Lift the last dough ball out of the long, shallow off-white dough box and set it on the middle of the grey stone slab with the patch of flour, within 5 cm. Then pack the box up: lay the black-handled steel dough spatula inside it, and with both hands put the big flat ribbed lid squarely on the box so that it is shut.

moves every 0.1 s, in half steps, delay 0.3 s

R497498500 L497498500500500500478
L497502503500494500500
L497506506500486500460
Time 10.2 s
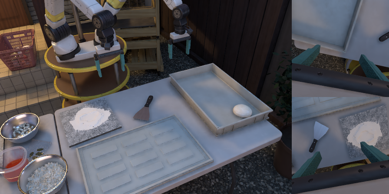C538 R446658503500600500408500460110e384553554 L541678578500600500408500460110e485557622

R497500503 L499514510500478500460
L499520513500470500460
L497522514500466500480
L494522514499466499500
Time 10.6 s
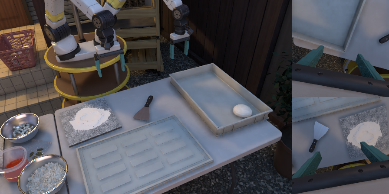C538 R446658503500600500408500460110e384553554 L541680579500600500411500454081e485558622

L496524516499464499500
L497522514501464499500
L497522514500464500500
R497498500 L497522514500466500500
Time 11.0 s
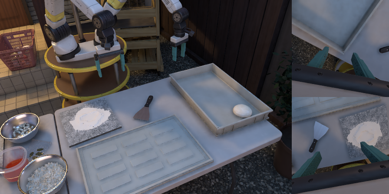C538 R446658503500600500408500460110e384553554 L540685582500600500426500432054e486559621

L499522516500466500500
L497522511500464500500
L497524511501464499500
L496522513501466499500
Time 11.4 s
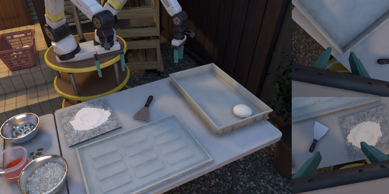C538 R446658503500600500408500460110e384553554 L540691585500600500447500415050e487560619

L497522511499466499500
L497522511499464499500
L497522511500464500500
L499522510500466500500
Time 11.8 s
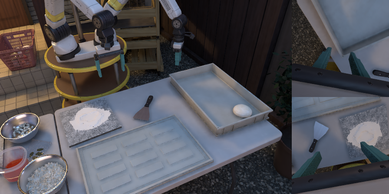C538 R446658503500600500408500460110e384553554 L540696587500600500473500404050e489562616

L499524510500466500500
L497526508500464500500
L497528508500464500500
L497526506500466500500
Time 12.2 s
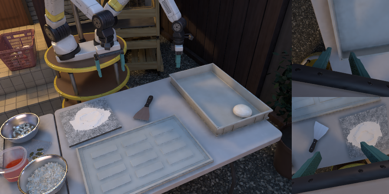C538 R446658503500600500408500460110e384553554 L540702589500600500500500400050e491564614

L497522506500470497500
L499518504500474497500
L497512503500484500500
L499504501500494500500
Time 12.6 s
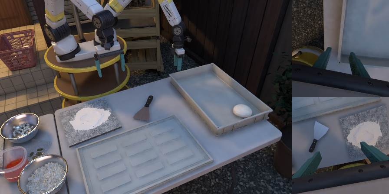C538 R446658503500600500408500460110e384553554 L540708591499600500526500404050e493567611

hold
hold
hold
hold
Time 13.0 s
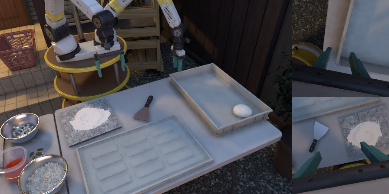C538 R446658503500600500408500460110e384553554 L540711591500600500536500407050e494569609

L496496501
hold
L496496501
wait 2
L499500501
L499514501
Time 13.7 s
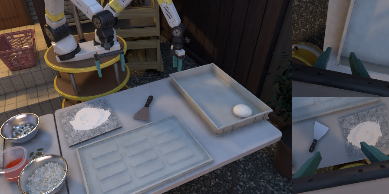C538 R446658503500600500408500460110e384553554 L540710591500600500536500407050e494569609

L500528500
L500536500
L499536501
L497532500
L497526500500500500460e518522499
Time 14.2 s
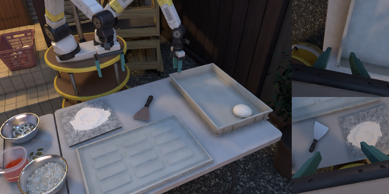C538 R446658503500600500408500460110e384553554 L540713591500600500536500407050e496571608

L499516501500500500460
L500508503499500499460
hold
L497498500
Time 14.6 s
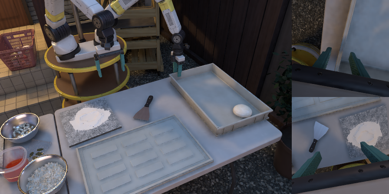C538 R446658503500600500408500460110e384553554 L540721591500600500536501407050e500576607

L497498500500500500466
hold
hold
hold
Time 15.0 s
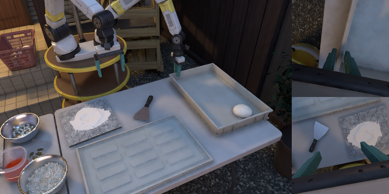C538 R446658503500600500408500460110e384553554 L540722591500600500536500407013e501577608

hold
hold
L489498511
L479498521
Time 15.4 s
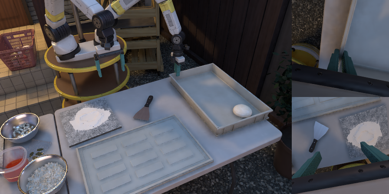C538 R446658503500600500408500460110e384553554 L540722591500600500536500407011e501577608

L467498532
L463498540
L460498542
L459498541
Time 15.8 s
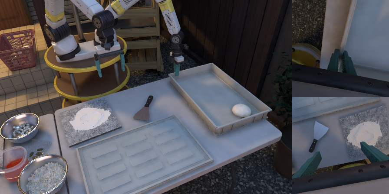C538 R446658503500600500408500460110e384553554 L538722593501600499536499407010e500576609

L459498541
L460498540
L462498538
L463498537
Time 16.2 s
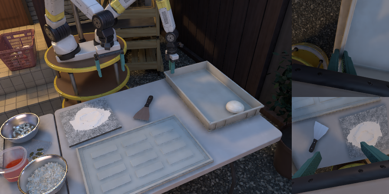C538 R446658503500600500408500460110e384553554 L531722601501600499536499407010e499572613

L469498531
L477498523503500503535
L484498513
L490498507
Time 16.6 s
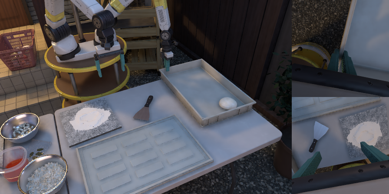C538 R446658503500600500408500460110e384553554 L523722609501600499536499407010e497570618

hold
L496498504
hold
hold
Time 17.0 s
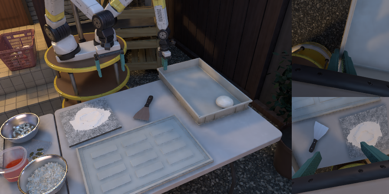C538 R446658503500600500408500460110e384553554 L520722612501600499536499407010e497569619

hold
hold
L497474500
L499446499500500500522
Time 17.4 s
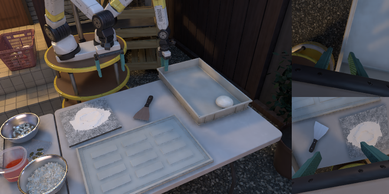C538 R446658503500600500408500460110e384553554 L520722613500600500536500407045e497569619

L506422494
L517416483499504499540
L540440458500512494537
L559472435500520489535
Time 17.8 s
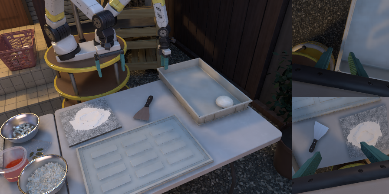C538 R446658503500600500408500460110e384553554 L520717612500600500536500407045e493565620

L569494425499524487500
L572502425499524487500
L571502424499522487500
L571502424499522487500
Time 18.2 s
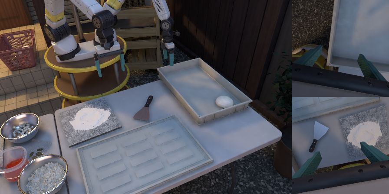C538 R446658503500600500408500460110e384553554 L528704604505600500528499404110e485559618

L571502424499522487500e527536468
L572504422499522487500
L571502424499522487500
L571502424499522487500
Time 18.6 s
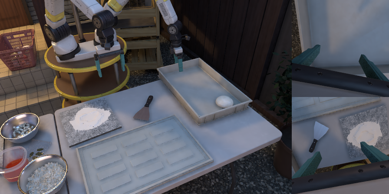C538 R446658503500600500408500460110e384553554 L544705586513599498510496401110e490565609

L572502422497522486500
L569502422497522486500
L571502424499522487500
L571502424499522487500
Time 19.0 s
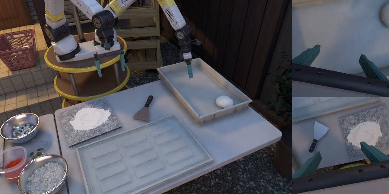C538 R446658503500600500408500460110e384553554 L561706569521598494493496400110e496573602

L571502424499522487500
L571502424497522486500
L568506424497522486500
L565512429499522487500
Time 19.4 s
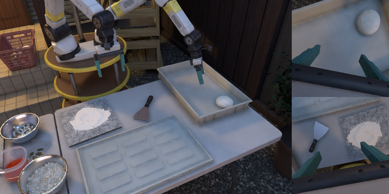C538 R446658503500600500408500460110e384553554 L577707551528596489476496403110e501584596

L559520435497520489500
L554528444497518489500
L544528453499514490500
L531522463499512493500
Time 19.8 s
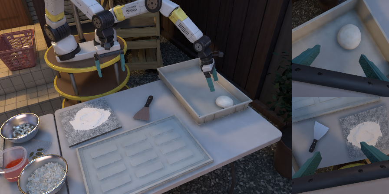C538 R446658503500600500408500460110e384553554 L592709534533593483459498409110e507600590

L516510482
L503502497499502496500
hold
hold
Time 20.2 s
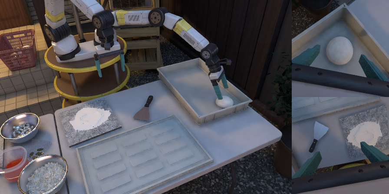C538 R446658503500600500408500460110e384553554 L602715523536591478449500414110e510619586

L500516500
L504534499
L504544499
L503542497
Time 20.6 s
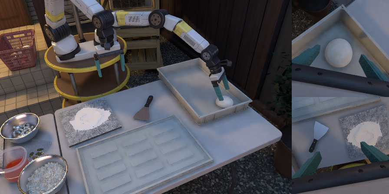C538 R446658503500600500408500460110e384553554 L603716522538590478448500415110e511620585

L501540499
L500534500500500500460
L499520501500500500460
L497508500499500499460
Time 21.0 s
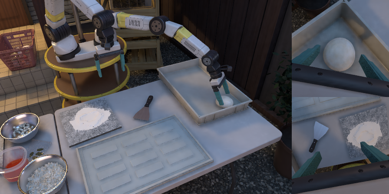C538 R446658503500600500408500460110e384553554 L604725522538590478448500415110e511630584

hold
L496498501500500500460
L496496501500500500490
L496496501500500500490
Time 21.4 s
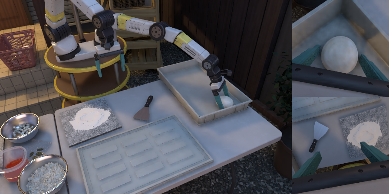C538 R446658503500600500408500460110e384553554 L605731521537590477448500415100e511637583

L497496503500500500490
L496496501500500500490
hold
L496496501500500500490
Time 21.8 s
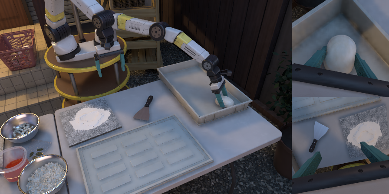C538 R446658503500600500408500460110e384553554 L605731521537590477448500415072e511638583

L497496503500500500490
hold
hold
hold
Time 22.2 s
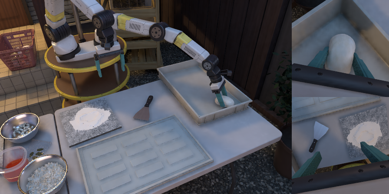C538 R446658503500600500408500460110e384553554 L605731521537590477448500415062e510638583

hold
L494496503
hold
L494496503
L494496503
hold
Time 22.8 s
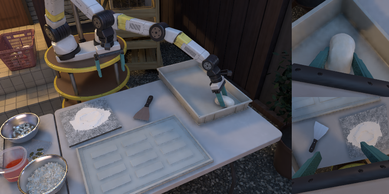C538 R446658503500600500408500460110e384553554 L605731521537590477448500415059e511638583

hold
L496476501
L494456503
L493440504
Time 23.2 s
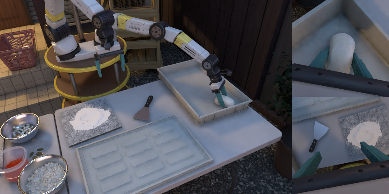C538 R446658503500600500408500460110e384553554 L604731522537590477448500415059e511637583

L489434506
L483424508
L479422513e494420517
L479432513e494436517
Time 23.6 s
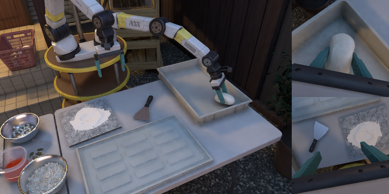C538 R446658503500600500408500460110e384553554 L604724522537590477448500414058e511629584

L484452510500500500500
L489474506
hold
hold
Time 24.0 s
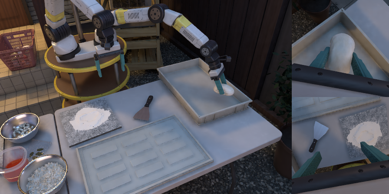C538 R446658503500600500408500460110e384553554 L601708524538590477448500415058e510611588

hold
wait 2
L500496500
hold
hold
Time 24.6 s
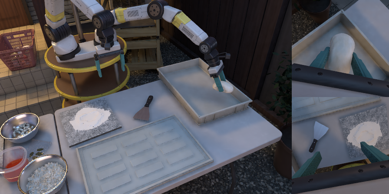C538 R446658503500600500408500460110e384553554 L600706525537590477448500415057e509608589

hold
R482508484497500497478 L476494499499502499500
R463520463494500497460 L452494494499504499500
R446528443492500497460 L429494489500508500500
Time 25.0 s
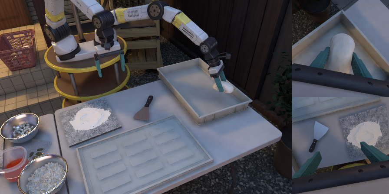C538 R446658503500600500408500460110e384553554 L600706524537590477448500415057e509609588

R439534431489500494460 L414496487500512500500
R435538426489500494460 L401496486500512500500
R432538426489500494460 L394496484500512500500
R432538426489500494500 L391498484501514501500
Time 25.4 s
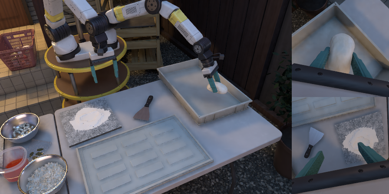C538 R438663493502600495408500460085e381553552 L589706522536590475444500417057e506600588

R432538426489500494500 L393498486501514501500
R434540428487500496500 L394496484500512500500
R432538426487500496500 L391496484500512500500
R432536426487500493500 L391498484500514500500
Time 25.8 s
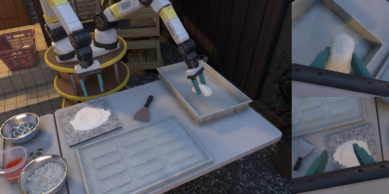C538 R424672477506599487408500460069e376555546 L566706519534590472436500423057e497586586

R434538425487500493500 L393498483500514500500
R435538426487500496500 L393496483501512501500
R435538426487500496500 L393498486501512501500
R434536425489500494500 L394498484500514500500
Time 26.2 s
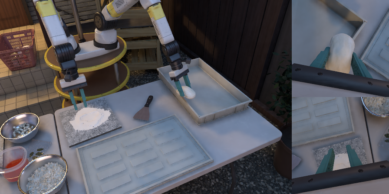C538 R409681460510597479408500460034e370560538 L542706516531589468429500430057e486577580

R434538428489500494500 L394498484500514500500
R434538428487502496500 L394496484500512500500
R436534431487502496500 L393496486500512500500
R451526445490500496500 L393498486500514500500
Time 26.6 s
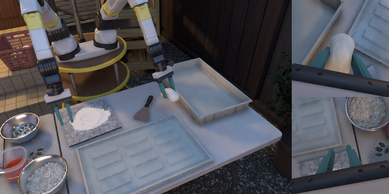C538 R394690444513595471409500460034e362567528 L519706512528590465422500438057e472570573

R463518460493500496500 L395500486500514500500
R482510482 L395500486501512501500
R494502494497500500500 L394498484501512501500
L394498487500514500500
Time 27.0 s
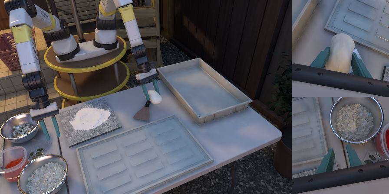C538 R382697430516592464408500460034e353576520 L495706509524590463416500446057e456566567

L395498486500514500500
L394498484500514500500e419502487
L394498487500514500500
L394498487500512500500
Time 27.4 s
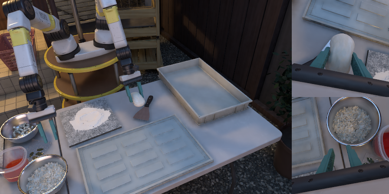C538 R380698428516591463408500460034e350579519 L471706505520590461411500454057e439565563

L395498486500512500500
L395498486500514500500
L395498486499514501500
L395500486499514501500
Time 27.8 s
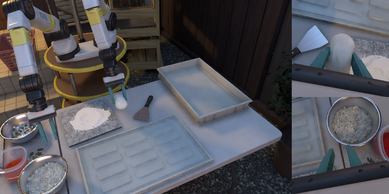C538 R380698428516591463408500460034e350579519 L448706502516590459407501463057e421564562

L395504486500514500500
L402512487500514500500
L412524489499514501500
L432544491499512501500
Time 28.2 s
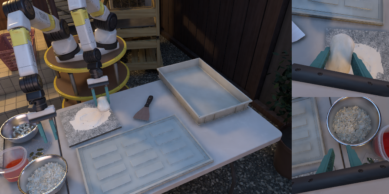C538 R380698428516591463408500460034e350579519 L424706498512590458404500473057e406565563

L448558496500510500500
L466556497500508500500
L479548499499506501500
L490540501499504501500
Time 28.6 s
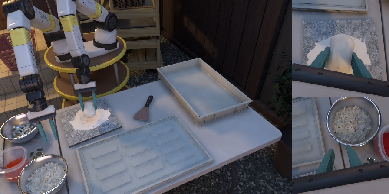C538 R380698428516591463408500460034e351579519 L407714496508590457402500483057e393571562

L497532503500502500540
L501518501499500499540
L501506501500500500540
L500502503500500500540
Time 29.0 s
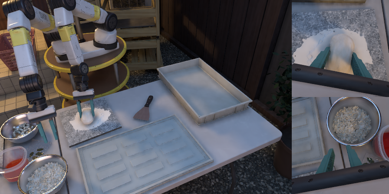C538 R380698428516591463408500460034e351579519 L402725495506590457401500487057e388581556

L501500504499500501520
R500498503 L501498504
L501498501500500500500
hold
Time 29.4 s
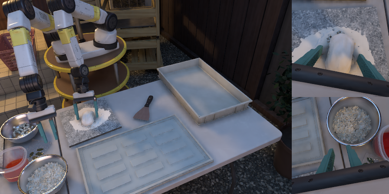C538 R380698428516591463408500460034e351579519 L402727495506590457401500487097e387584555

hold
hold
hold
hold
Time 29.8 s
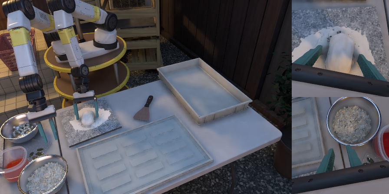C538 R380698428516591463408500460034e351579519 L402727495506590457401500487100e387584555

R503496506 L503500503
L504500504
hold
hold
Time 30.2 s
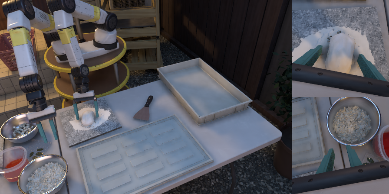C538 R380698428516591463408500460034e351579519 L402727495506590457401500487100e387584555

hold
R500496503
L501496501
L501478501501502499500
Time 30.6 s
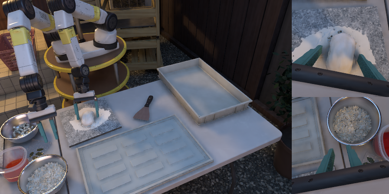C538 R380698428516591463408500460034e351578519 L403728496506590457401500487100e388584555

L500454503504504499500
L501432504508508500500
L506422506510510501478
L528428514511510500500
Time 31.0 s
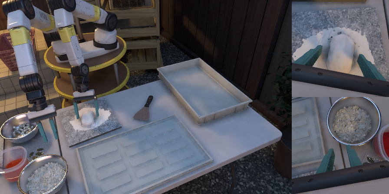C538 R380698428516591463408500460034e351578519 L403724496506590457401501488100e388582556

L554442526513512499466
L578468533513514499500
L592492535514512500500
L600506538514512500500
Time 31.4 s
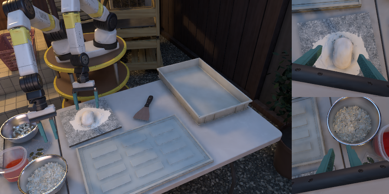C538 R380697428516591463408500460034e351578519 L407709498503593464400502495100e401568562

L600508538513512499500
L599508540511510500500
L599506540511510500500
L602506540513512499500
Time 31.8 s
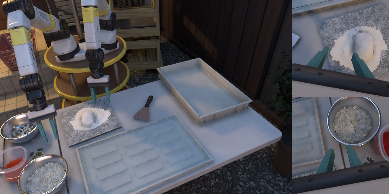C538 R380698428516591463408500460034e351578519 L428707505501596474400503505066e425563563

L600508538513512499500
L600508538511510500500
L599508540511510500500e593522528
L599510540511512500500e585526528
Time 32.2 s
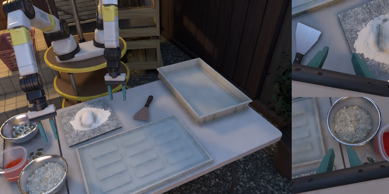C538 R380697428516591463408500460034e351578519 L450709513500598482401503514066e447564566

L598516538513512499500e574530523
L588528534511510497500e564538510
L575540530510510499500e552544499
L557542523508508500500e538544490
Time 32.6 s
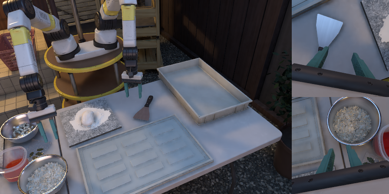C538 R381697428516591463408500460034e351578519 L472712521499600491403501523066e467568573

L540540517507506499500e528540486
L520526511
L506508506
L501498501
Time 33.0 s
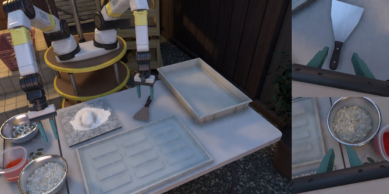C538 R381697428516591463408500460034e350578519 L487720526499600499405500530066e479576574

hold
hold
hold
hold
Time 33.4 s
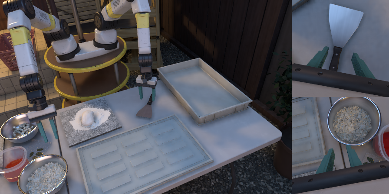C538 R381697429516591463408500460034e350578519 L489722527500600500405500531066e481579573

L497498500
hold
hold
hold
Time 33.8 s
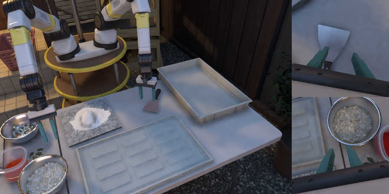C538 R381697428516591463408500460034e350578519 L489722527500600500405500531066e481579573

L513502518
L525506534
L534508545500498500500
L535508550
L537508551500498500500
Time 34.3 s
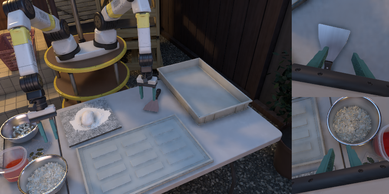C538 R381697428516591463408500460034e350578519 L491723529500600500405500531066e481579573

L535512550500498500500
L528518540
L520524528
L510528516500498500500
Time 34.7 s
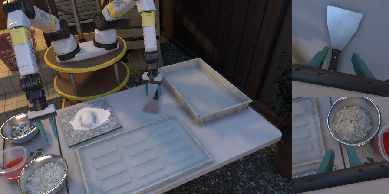C538 R381697429516591463408500460034e350578519 L499725540500600500404500529066e486579579

L501530504500498500460
L497520500500500500460
L499508501499500499460
L500502503
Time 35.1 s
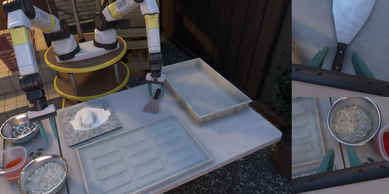C538 R381697428516591463408500460034e350578519 L502731545500600500404500528066e490582580

L499500501500500500460
L500498500500500500470
hold
hold
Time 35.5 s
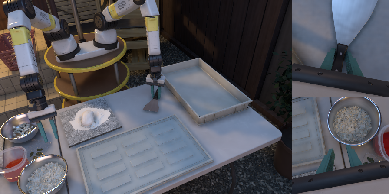C538 R381697429516591463408500460034e351578519 L502733545500600500404500528029e491584578

hold
L499482501
L499462501
L500444503
L499432501
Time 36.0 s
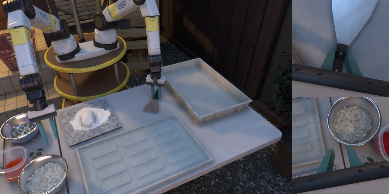C538 R381697428516591463408500460034e350578519 L502733544500600500404500528028e491584578

L499428501
L499432501
L499446501
L499462501
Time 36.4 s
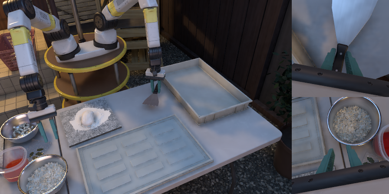C538 R381697429516591463408500460034e350578519 L502720544501600500404501528028e488576584

L500480503
hold
hold
hold
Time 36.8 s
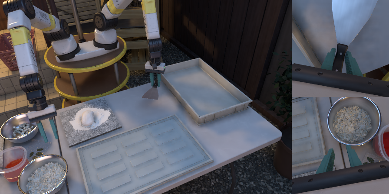C538 R381697428516591463408500460034e350578519 L502710544500600500404500528028e485568591

L514496506500494500500
L530496510500484500500
L548496514500474500500
L562496520500468500500
L569496521500466500500
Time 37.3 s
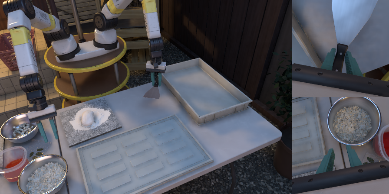C538 R381697428516591463408500460034e351578519 L505709545500600500403500525028e486568592

L572496521500464500500
L572494521499464499500
L571494523499464499500
L571494523499464499500
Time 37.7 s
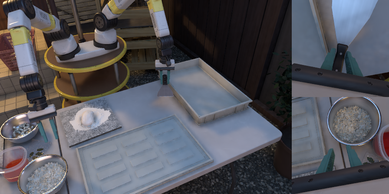C538 R381697429516591463408500460034e350578519 L518709549500600500400500501028e490570595

L571494523500464500500
L572496521500462500500
L568498520500464500500
L561508518500468497500
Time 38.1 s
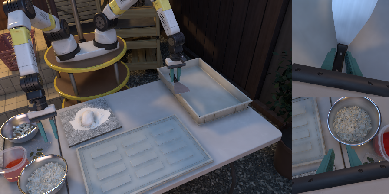C538 R381697429516591463408500460034e350578519 L535708553500600500404500473028e494574598

L549526516500474497500
L528552509500486500500
L511574506500496500500
L501576504
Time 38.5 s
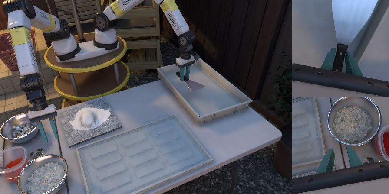C538 R381697429516591463408500460034e350578519 L549709557500600500414500448028e499579599

L499566501
L499548501
L499534501500500500521
L500518500
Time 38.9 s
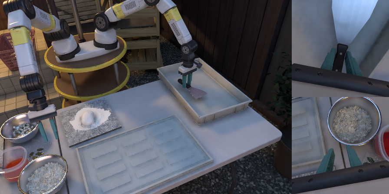C538 R381697429516591463408500460034e351578519 L552725558500600500416500445028e505590596

L499508501
hold
hold
hold
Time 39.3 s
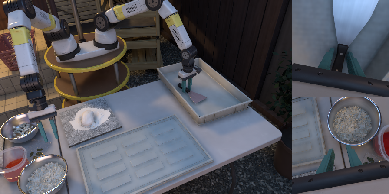C538 R381697429516591463408500460034e350578519 L552732558500600500416500445047e507596594

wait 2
L497474500
L499446501
L500418500
L497404503500498500500e477442523
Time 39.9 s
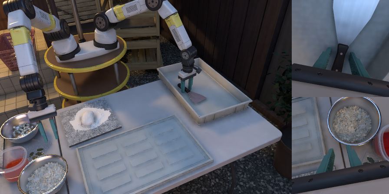C538 R381697429516591463408500460034e350578519 L552732558500600500416500445049e507597594

L491404511500496500500
L487416521500492500500
L480446531500480500500
L474474540500470500500
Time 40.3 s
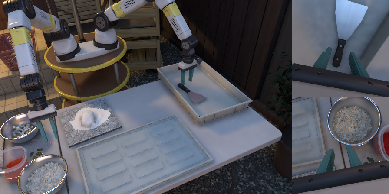C538 R381697429516591463408500460034e350578519 L552713558500600500417500444049e503585598

L472490545500464500500
L469494551500464500500
L469496554501464501500
L467498555500464503500
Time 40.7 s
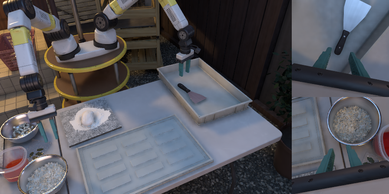C538 R381697429516591463408500460034e350578519 L547703565501600500428500431049e497574603

L466498554499464501500
L467498555500464500500
L467498552500464500500
L467498552500466500500
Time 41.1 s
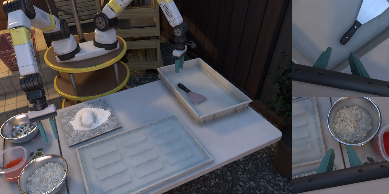C538 R381697429516591463408500460034e351578519 L541703577500600500450500413049e492568606

L469496554500466500500
L469498554500464500500
L469498554500464500500
L467500552501464501500
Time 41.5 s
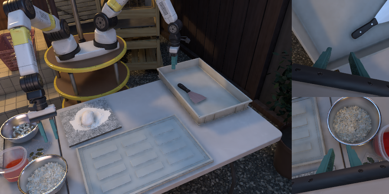C538 R381697429516591463408500460034e351578519 L534703589500600500475500403049e488563610

L469504548501464501500
L472510545500466500500
L472518545500466500500
L474526545500466500500
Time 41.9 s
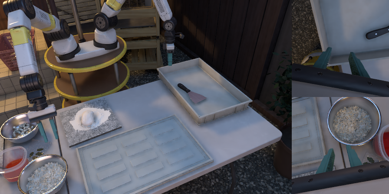C538 R381697429516591463408500460034e351578519 L527703600500600500503500400049e485559614

L479528535500470500500
L483524525500478500500
L490514516500488500500
hold
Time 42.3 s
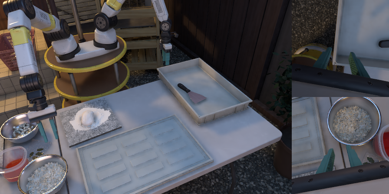C538 R381697429516591463408500460034e351578519 L522708610500600500529500404049e486559616

hold
L500512500
L501528501
L501536501
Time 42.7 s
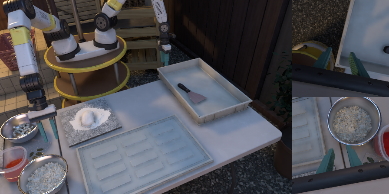C538 R381697429516591463408500460034e351578519 L520711612500600500536500407049e488561617

L500536503
L497532503
L499526501500500500460
L499518501500500500460
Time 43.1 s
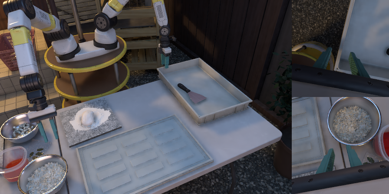C538 R381697429516591463408500460034e351578519 L521717612500600500536500407049e492564616

L499508501500500500460
hold
L499498501499500499460
L500498500499500499477
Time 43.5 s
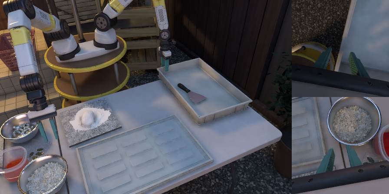C538 R381697429516591463408500460034e351578519 L520722612500600500536500407049e496569616

hold
hold
hold
hold
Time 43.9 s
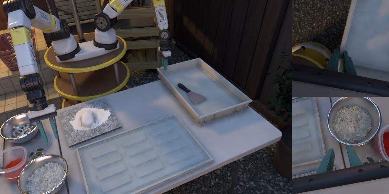C538 R381697429516591463408500460034e351578519 L520722612500600500536500407011e497569616

L511498489
L524498476
L534500463
L540500458
L542500455
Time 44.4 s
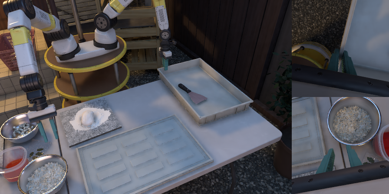C538 R381697429516591463408500460034e351578519 L522722611500600499536499407011e497570616

L542500455
L541500456
L540500460
L534500466
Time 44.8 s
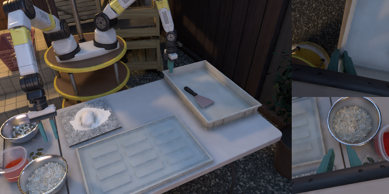C538 R381697429516591463408500460034e351578519 L531722601500600499536499407011e498572609

L525500475501500499535
L514500486
L506500494
hold
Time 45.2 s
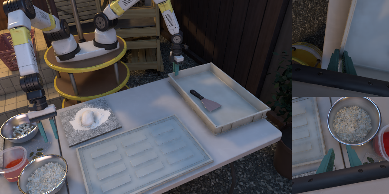C538 R381697429516591463408500460034e351578519 L539722592499600499536500407011e499576603

hold
L499498501
hold
hold
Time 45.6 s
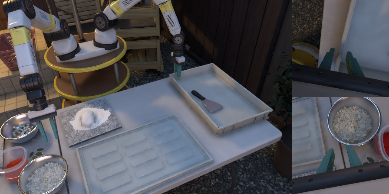C538 R381697429516591463408500460034e351578519 L541722591500600499536500407044e499577602

hold
hold
R514502494 L499474501
R531506486499500499500 L499446501500500500488
R548510480 L500422492e462454507
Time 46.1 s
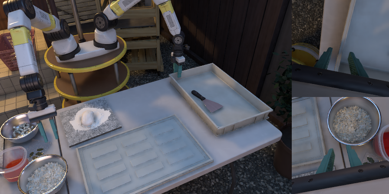C538 R381697429516591463408500460034e351578519 L540722591500600500536500407046e499577601

R561510473 L500414475500504497500e456452504
R569512468 L504438445499516493500e463468489
R571514466497500500500 L507472417496526487500e477492472
R569520468 L509492401494530486500e487506462
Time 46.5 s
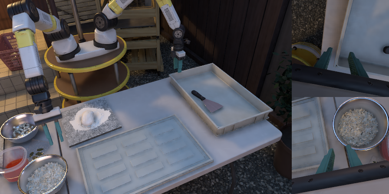C538 R389699425517591462408500460034e355581517 L541709589501600500536500407046e493570603

R564524470 L509498395493530484500e492512458
R550530470497500497500 L509500395493530484500
R533536473 L509500393494532486500
R520542477 L509498393494532486500
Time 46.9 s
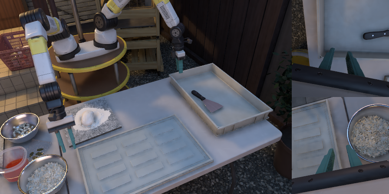C538 R405703417516591462408500460034e366591513 L542704570509599496517494402034e487566599

R514544480497500500500 L507500394493530484500
R507540484 L507498394492530483500
R504530487 L509498393493530484500
R500516494 L509500393493530484500
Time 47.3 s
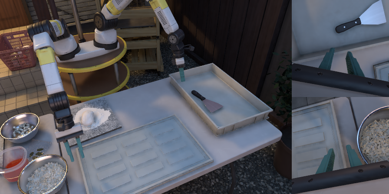C538 R412712411517590461408500460034e372603509 L544704546518598488492489401034e486570589

L509500393493530484500
L507498394493530484500
L506498393493530484500
L506498393493530484500
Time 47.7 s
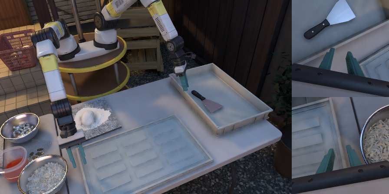C538 R413718409517590460408500460034e374610507 L546704522525594478468487406034e485575580

L506498393492530486500
R499498501 L507498394492530486500
L507498394493530484500
L507498394493530484500
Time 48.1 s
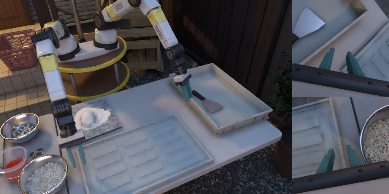C538 R413718409517590460408500460034e374610507 L547704498529590467446487417034e485583572

L507500394493530484500
L507508400492530483500
R499498501 L504518402492530483500
L504534417492530486500
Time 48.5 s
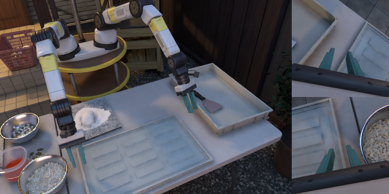C538 R413718408517590460408500460034e374610507 L549704473529585457427491432034e487596565

L503546432493528487500
L504548453494522489500
L501540470494516492500
L500522489
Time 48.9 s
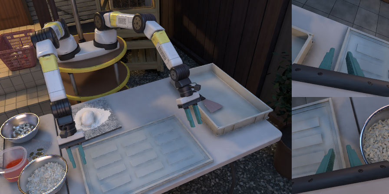C538 R413718408517590460408500460034e374610507 L550710453527580446413497451034e489616559

L499506499497502497500
hold
hold
hold
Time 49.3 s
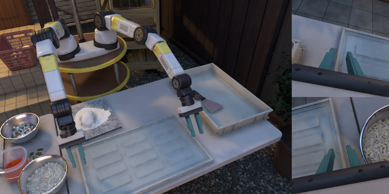C538 R413718408517590460408500460034e374610507 L550717446526577441408500460034e490632557

hold
R497498503 L497496506
R496498501
hold
L496498504
hold
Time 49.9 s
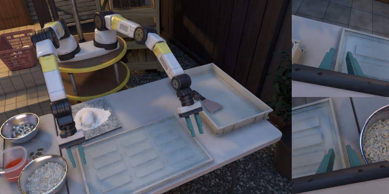C538 R413718408517590460408500460034e374610507 L550718447526576441408500460034e490632557

hold
R500514503 L497514503
R501530501 L499528501
R501532501 L497530503
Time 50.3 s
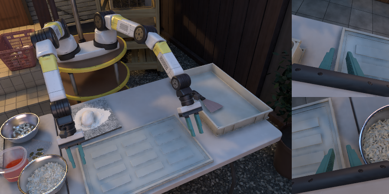C538 R412718408517590460408500460034e374610507 L550718447526576441408500460034e490631557

R500526503 L499522504
R499520501 L499520504
R497520503 L497520503
R499520501 L497518503
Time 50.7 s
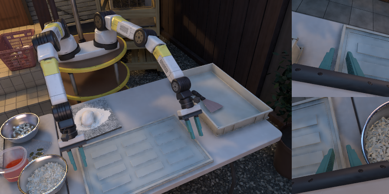C538 R413723408517590460408500460034e374614506 L550723447526577441408500460034e490636557

R500518503 L497516503
R500510503
R499506504 L496504504
hold
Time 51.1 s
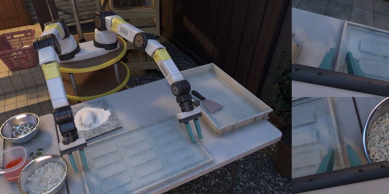C538 R413728408517590460408500460034e375618505 L550728447526576441408500460034e489642557

R499506504500500500484 L496504504500500500484
hold
hold
L496504504503500500500
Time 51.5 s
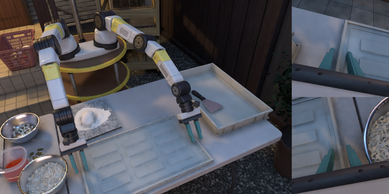C538 R413729408518590460408500460034e375619505 L550728447526576441408500460034e488643556

hold
hold
hold
R494506503500500500481 L499504507501500499482
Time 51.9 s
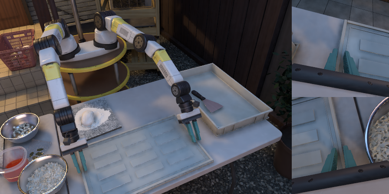C538 R413729408518590460408500460019e375619505 L550728446525576441408499460018e488644556

hold
hold
L497506506
hold
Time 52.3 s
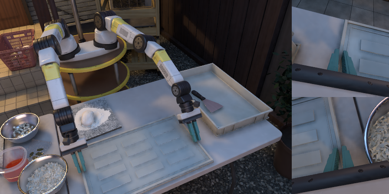C538 R413729408518590460408501460010e374619505 L550728446526577441408500460010e488644556

hold
R494498503 L497496506
R494488503 L497486506
R496474501 L497470506
R499458501 L500456506499500499500
R497450503 L499448504
R497450503 L500446503
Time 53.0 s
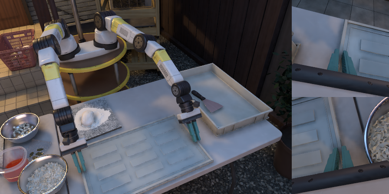C538 R413728408518590460408501460011e374618505 L550728447525577441408500460011e488642556

R496458501 L500452503
R497468500 L500464503
R497480500 L500478503
hold
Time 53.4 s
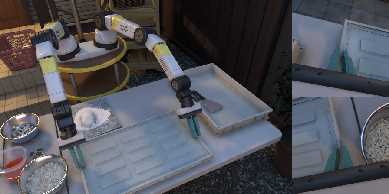C538 R413719408518590460408501460011e373611506 L550719447526577441408500460011e490632557

hold
R499482504 L503478506
R501466507 L504462507
R504452510 L507448510
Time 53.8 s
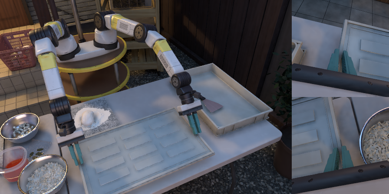C538 R413715408518590460408501460011e373608507 L550715447526577441408500460011e490629558

R506448511 L510444516
R517450517500498503500 L517448528500498500500
R528462523501496501500 L525458545500496500500
R542478531500494500500 L535474564500492500500
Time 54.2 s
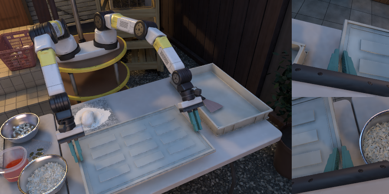C538 R414710409518590460408501460011e373603508 L551709448526577441408500460011e491624559

R552490538500492500500 L541488578500492500500
R559496540499490501500 L545494588500490500500
R561498541500490500500 L547496589501490499500
R559498543500492500500 L545496588501490499500
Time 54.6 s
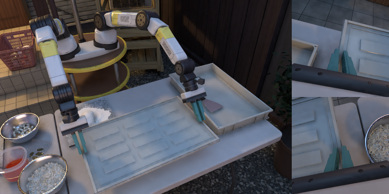C538 R420702414519590461410501457011e376597512 L556701456527577442410500457011e494613565

R561496541500492500500 L545496588500490500500
R561496541500490500500 L545496588500490500500
R561498541500490500500 L544496586500490500500
R561498541500490500500 L544496586501490499500
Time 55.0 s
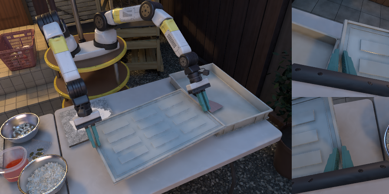C538 R434702423522590462413500451011e383594515 L566701475532577444413500451011e500604576

R562496543499490499500 L544494586501490499500
R562496543499490499500 L542496588500490500500
R562496543500490500500 L542496585500490500500
R562498543500492500500 L542496585501490499500
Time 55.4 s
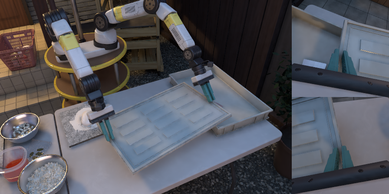C538 R449702431524590464417500444011e390593518 L577701493536577447417500445011e505599587

R562498543500492500500 L541494583501490499500
R564498541500490500500 L539496585500490500500
R565496543500490500500 L539496585500490500500
R565496543499490499500 L539496585500490500500
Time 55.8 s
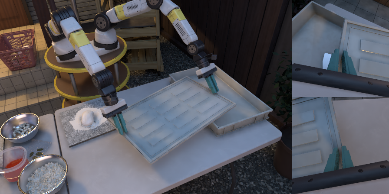C538 R463702441527590466421500438011e398593522 L586701512539577449421500439011e509597598

R564498544499490499500 L539496585501490499500
R564498544500490500500 L538496583500490497500
R565496543500492500500 L539494582499490499500
R566496544500492500500 L539494582500490500500
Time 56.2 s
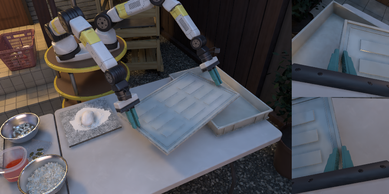C538 R478702450529590468426500433011e405594526 L596701530543577452426500433011e512596609

R566498544500490500500 L538496583501490499500
R566496544499490499500 L537496582501490499500
R565498545499490499500 L537498582500490500500
R561500541499490499500 L531502576500490500500
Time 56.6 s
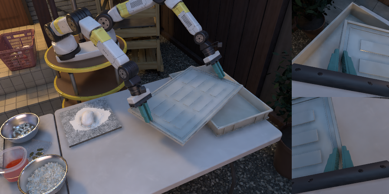C538 R493702459531590471431500428011e413598531 L605701548546577456431500428011e514596620

R555506535499492499500 L528506568501490499500
R548512531499494499500 L524510558501492499500
R542516528500494500500 L521516555500494500500
R540518526500494500500 L518518550499494499500
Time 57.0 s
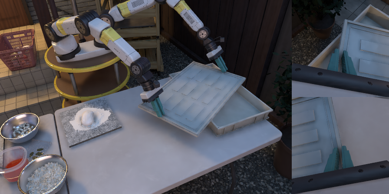C538 R509702469534590473437500422011e421603535 L613701565549577459437500423011e516598630

R534520523499494499500 L515518544500494497500
R524520516 L510518533501496499500
R514518511500498500500 L507516521500496500500
R504516504 L503516511500498500500
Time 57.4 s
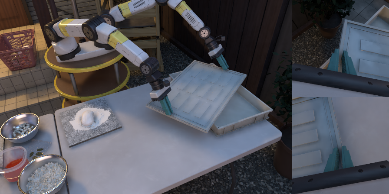C538 R519706475535590475441500419011e427612538 L618705577551577462441500419011e517603636

R499516501 L499514504
L497506503
R494500500
hold
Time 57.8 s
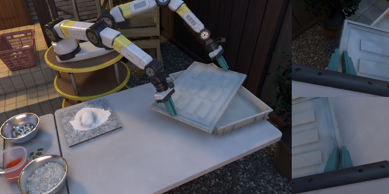C538 R524711477535590475443500418011e430619540 L621710582552577463443500418011e519607638

hold
R494498500500500500523
hold
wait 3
L497498500
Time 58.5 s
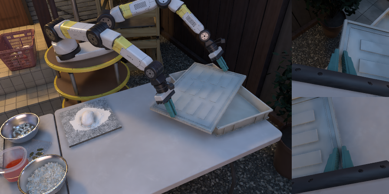C538 R524712477536590476443500418011e430620539 L620711582553577463443500418011e519608638

hold
hold
R497486503
R496462504
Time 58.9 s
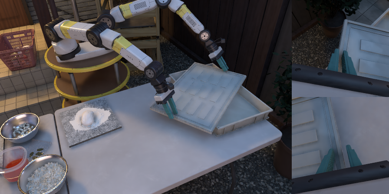C538 R524712477536590475443500418034e430620539 L621712582553577464443500418011e519608638

R497452511501504496500
R497458525504510493500
R497472542509518489500
R497484557511526483500
R496492566511528480500
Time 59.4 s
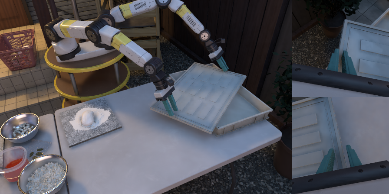C538 R524706478536590475442501419034e429614540 L621712582553577464443500418011e519608637

R494496568511530480500
R497496568513530482500
R497496568513528482500
R496496566514528480500
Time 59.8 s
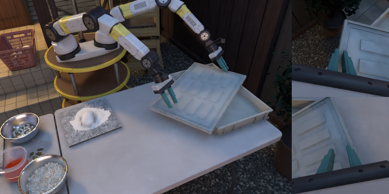C538 R524703489542587475429514431034e428600546 L621712582553577464443500418011e519608637

R496496566514530480500
R496498566513530482500
R496496566513530482500
R496496564513530482500
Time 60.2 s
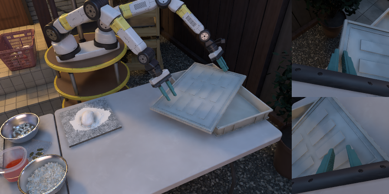C538 R524702504549583473419532450034e429590556 L621712582553577464443500418011e519608637

R497496565511528480500
R496496566511528480500
R494496565513530482500
R496496564513530482500
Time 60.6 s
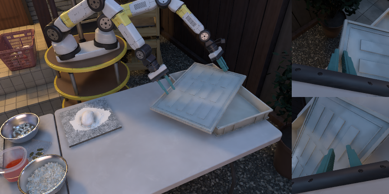C538 R523702519554578469416548474034e432585569 L621712582553577464443500418011e519608637

R494496565511530480500e514502576
R494500562511530480500e514508576
R498504561513528482500e514514571
R503512554511528483500e517522565
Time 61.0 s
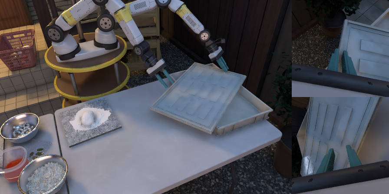C538 R523701533558573463421561497034e435582584 L621712582553577464443500418011e519608637

R506522548510528482500e518534561
R507528541510526482500e521542552
R508532534510524484500
R507526524507518487500
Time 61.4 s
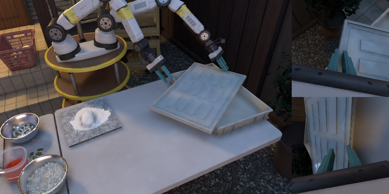C538 R523703546559568457433571520034e438584599 L621712582553577464443500418011e519608637

hold
hold
hold
R499498501
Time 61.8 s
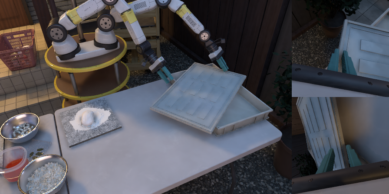C538 R526709553559564451447576536034e442592608 L621712582553577464443500418011e519608637

R503504500
R510514496
R516520493
R516520490
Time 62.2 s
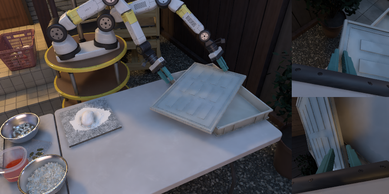C538 R526710554559564451447577536034e442592608 L621712582553577464443500418011e519608637

R514516492
R511514492
R508510494
hold
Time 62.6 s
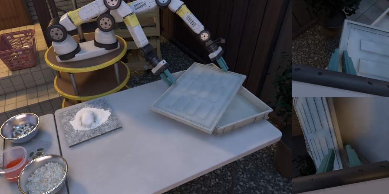C538 R530714552559564450447577536034e444597608 L621712582553577464443500418011e519608637

hold
R496498501500500500466
hold
hold
hold
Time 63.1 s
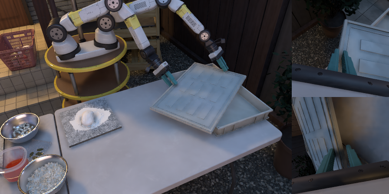C538 R531716551559564451447577536034e445600607 L621712582553577464443500418011e519608637

hold
R496502501
hold
hold
R494486500504496504500 L493482507504498501500
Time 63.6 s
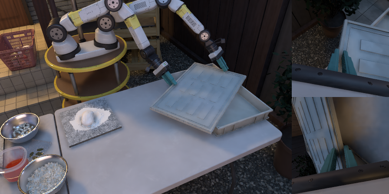C538 R532716550559564450448577536022e445600607 L620712582553577464443500418011e519608637

R493472499508494506500 L487470516507494504500
R493474496506492506500 L483474523506490503500
R493490496500488503500 L479490532501488501500
R494500497499486501500 L474498540500486500500
R496498496500486500500 L473496541500486500500
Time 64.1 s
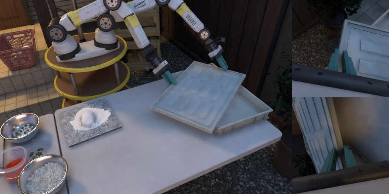C538 R531713550560566454446575537022e444596603 L620709584552578467445502417011e518603635

R494498494500484503500 L470496541500486500500
R497498494500484503500 L470498541500484500500
R499500493500484500500 L470496538500484500500
R499500490500484500500 L470498535500484500500
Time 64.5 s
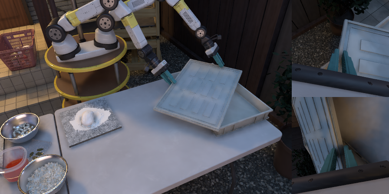C538 R530712549564566460442575532022e442592592 L615708592555579473454502411011e515596634

R500498489499484501500 L469498531500484500500
R501498487499484501500 L470498530500484500500
R503500486500484500500 L469498525501484501500
R504500484500484500500 L469498525501484501500
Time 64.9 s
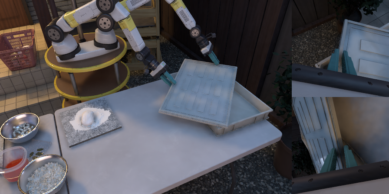C538 R530712548568566469438575524022e440592580 L609708600558579479465501406011e512589632

R504498484499484501500 L469498523500484500500
R506498483499484501500 L469498520500484500500
R506500480500486500500 L469496517501484499500
R509500477499486499500 L469496514501484499500
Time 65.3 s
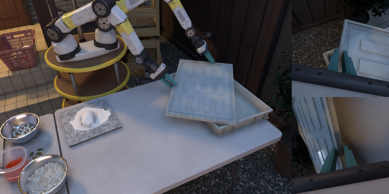C538 R531713544572566478436575516022e436593567 L603709606560579487477501403011e509585627

R509498477499484499500 L467498513500484500500
R511496477499484499500 L469498511500484500500
R513498476499484499500 L470498507500486500500e489496452
R514498475499484499500 L472498503500486500500e489498449
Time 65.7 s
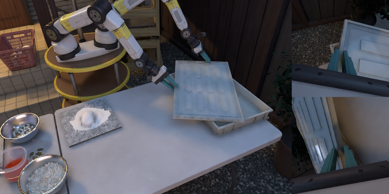C538 R533713540574566486434575508022e432596555 L597709610562578495489501401011e506581620

R516498473499484499500 L470498501500484500500e487500450
R517498475499484499500 L470498501500484500500e487500450
R518498473499486499500 L472498497500484500500e487504450
R520498472499486499500 L473498493500484500500e486504449
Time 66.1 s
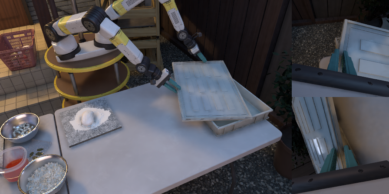C538 R537713534575566496434575500022e426603541 L591709612562578502501501400011e503579611

R523496472500484497500 L475498491500484500500e485508445
R524496470500484497500 L476500490500484500500e483510443
R526496469499484496500 L475500489500484500500
R528496469499484496500 L476498487500486500500
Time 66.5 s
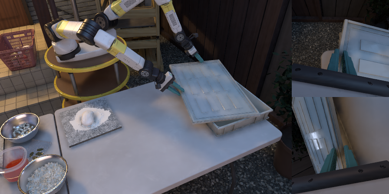C538 R541714528575566504434575491022e420615529 L585709612562578509514501401011e500579602

R528496469500486497500 L479498484501486501500
R528498469500486497500 L482500484501486501500
R524498473500488497500 L484498484501488499500
R516498482500492497500 L487498490501490499500
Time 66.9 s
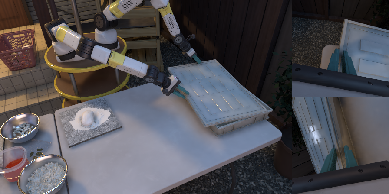C538 R547714521574566514436575483022e416634524 L580709609560578517526500404011e495580590

R506498492
L497496500
R499496501
hold
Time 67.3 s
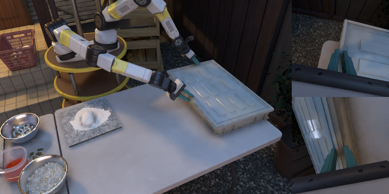C538 R553714515572566522438575477022e423647532 L577710606558578523536501407011e490583578

L497498500
hold
R497494500 L496498499
hold
hold
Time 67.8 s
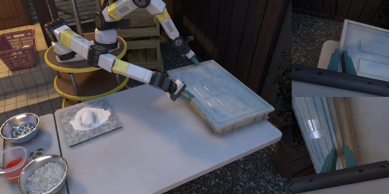C538 R553714514572566522439575477022e424648532 L577710606558578524536501407011e489583577

L497498500
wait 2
R500502506499502496500 L500504503500500497500
R503510506497502494500 L501510504499500496500
R504512507499500496500 L503512506499500496500
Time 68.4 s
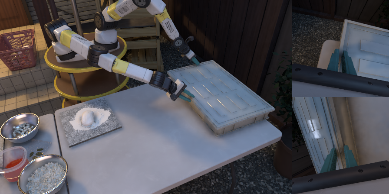C538 R553714514572566521438575477022e424647532 L577710606558578524536501407011e489584577

R504510507500500497500 L504508504
R501508504 L503512503
R499508504 L500512503499500501500
R496504504499500501500 L496508501
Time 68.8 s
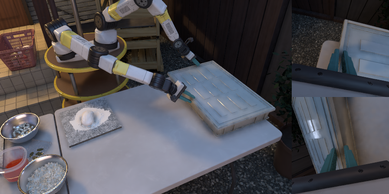C538 R554717515574564521440577477022e424650533 L578712606560577524536500407011e491585579

R494500503
hold
hold
R494498503501498501514 L496502501499500501523
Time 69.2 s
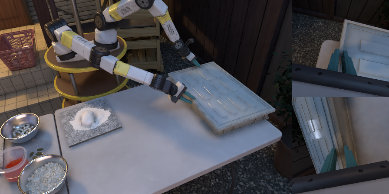C538 R555718515574564520440576476022e426651535 L578714607560577523536500407011e493586579

R494498503501498501512 L496498501
hold
R494496503
R492490500 L497490503
R486486497 L499480501
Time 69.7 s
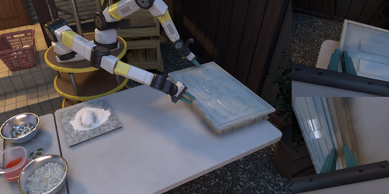C538 R555718515574564521440576476023e427652536 L578714607559577523536500407011e493586580

R477480494 L497468500
R472474494 L497454500
R460460500e452464449 L497434503
R452450508e442450442 L499420501
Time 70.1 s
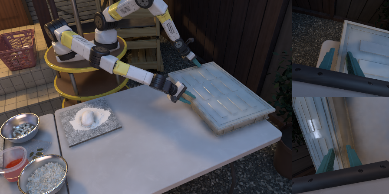C538 R554717515573565521440576477034e425650534 L578712607559577523536500407034e492585580

R443440517e438432446 L499426501
R443438525e443424457 L499444501
R452448523e456438473 L499468501
R463464517e470460484
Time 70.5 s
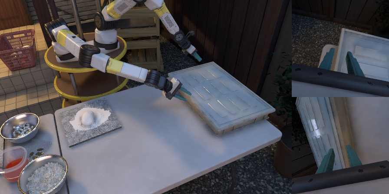C538 R546710515574565521440576476034e414641522 L578699607559577523536500407034e485577579

R480482508e484486493
Re499502499
R497498503
hold
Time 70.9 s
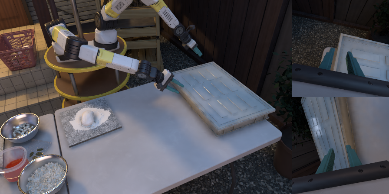C538 R536699519574565521440576476034e403625515 L578692607559578523536500407034e480573578

hold
hold
hold
hold
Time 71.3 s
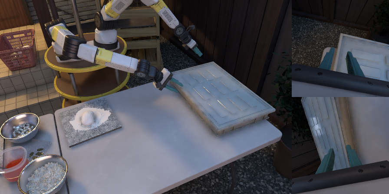C538 R535698519573565521440576476034e403625515 L578692606559577523536500407034e480574577

hold
hold
hold
hold
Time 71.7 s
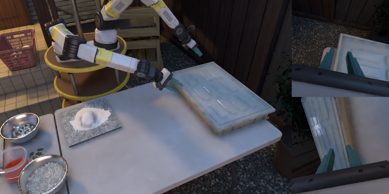C538 R535698519573565521440576476034e403625515 L578692606559577523536500407034e480574577

hold
hold
hold
hold
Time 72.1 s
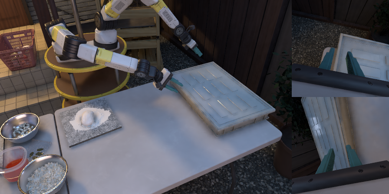C538 R535698519573565521440576476034e403625515 L578692606559577523536500407034e480574577

done
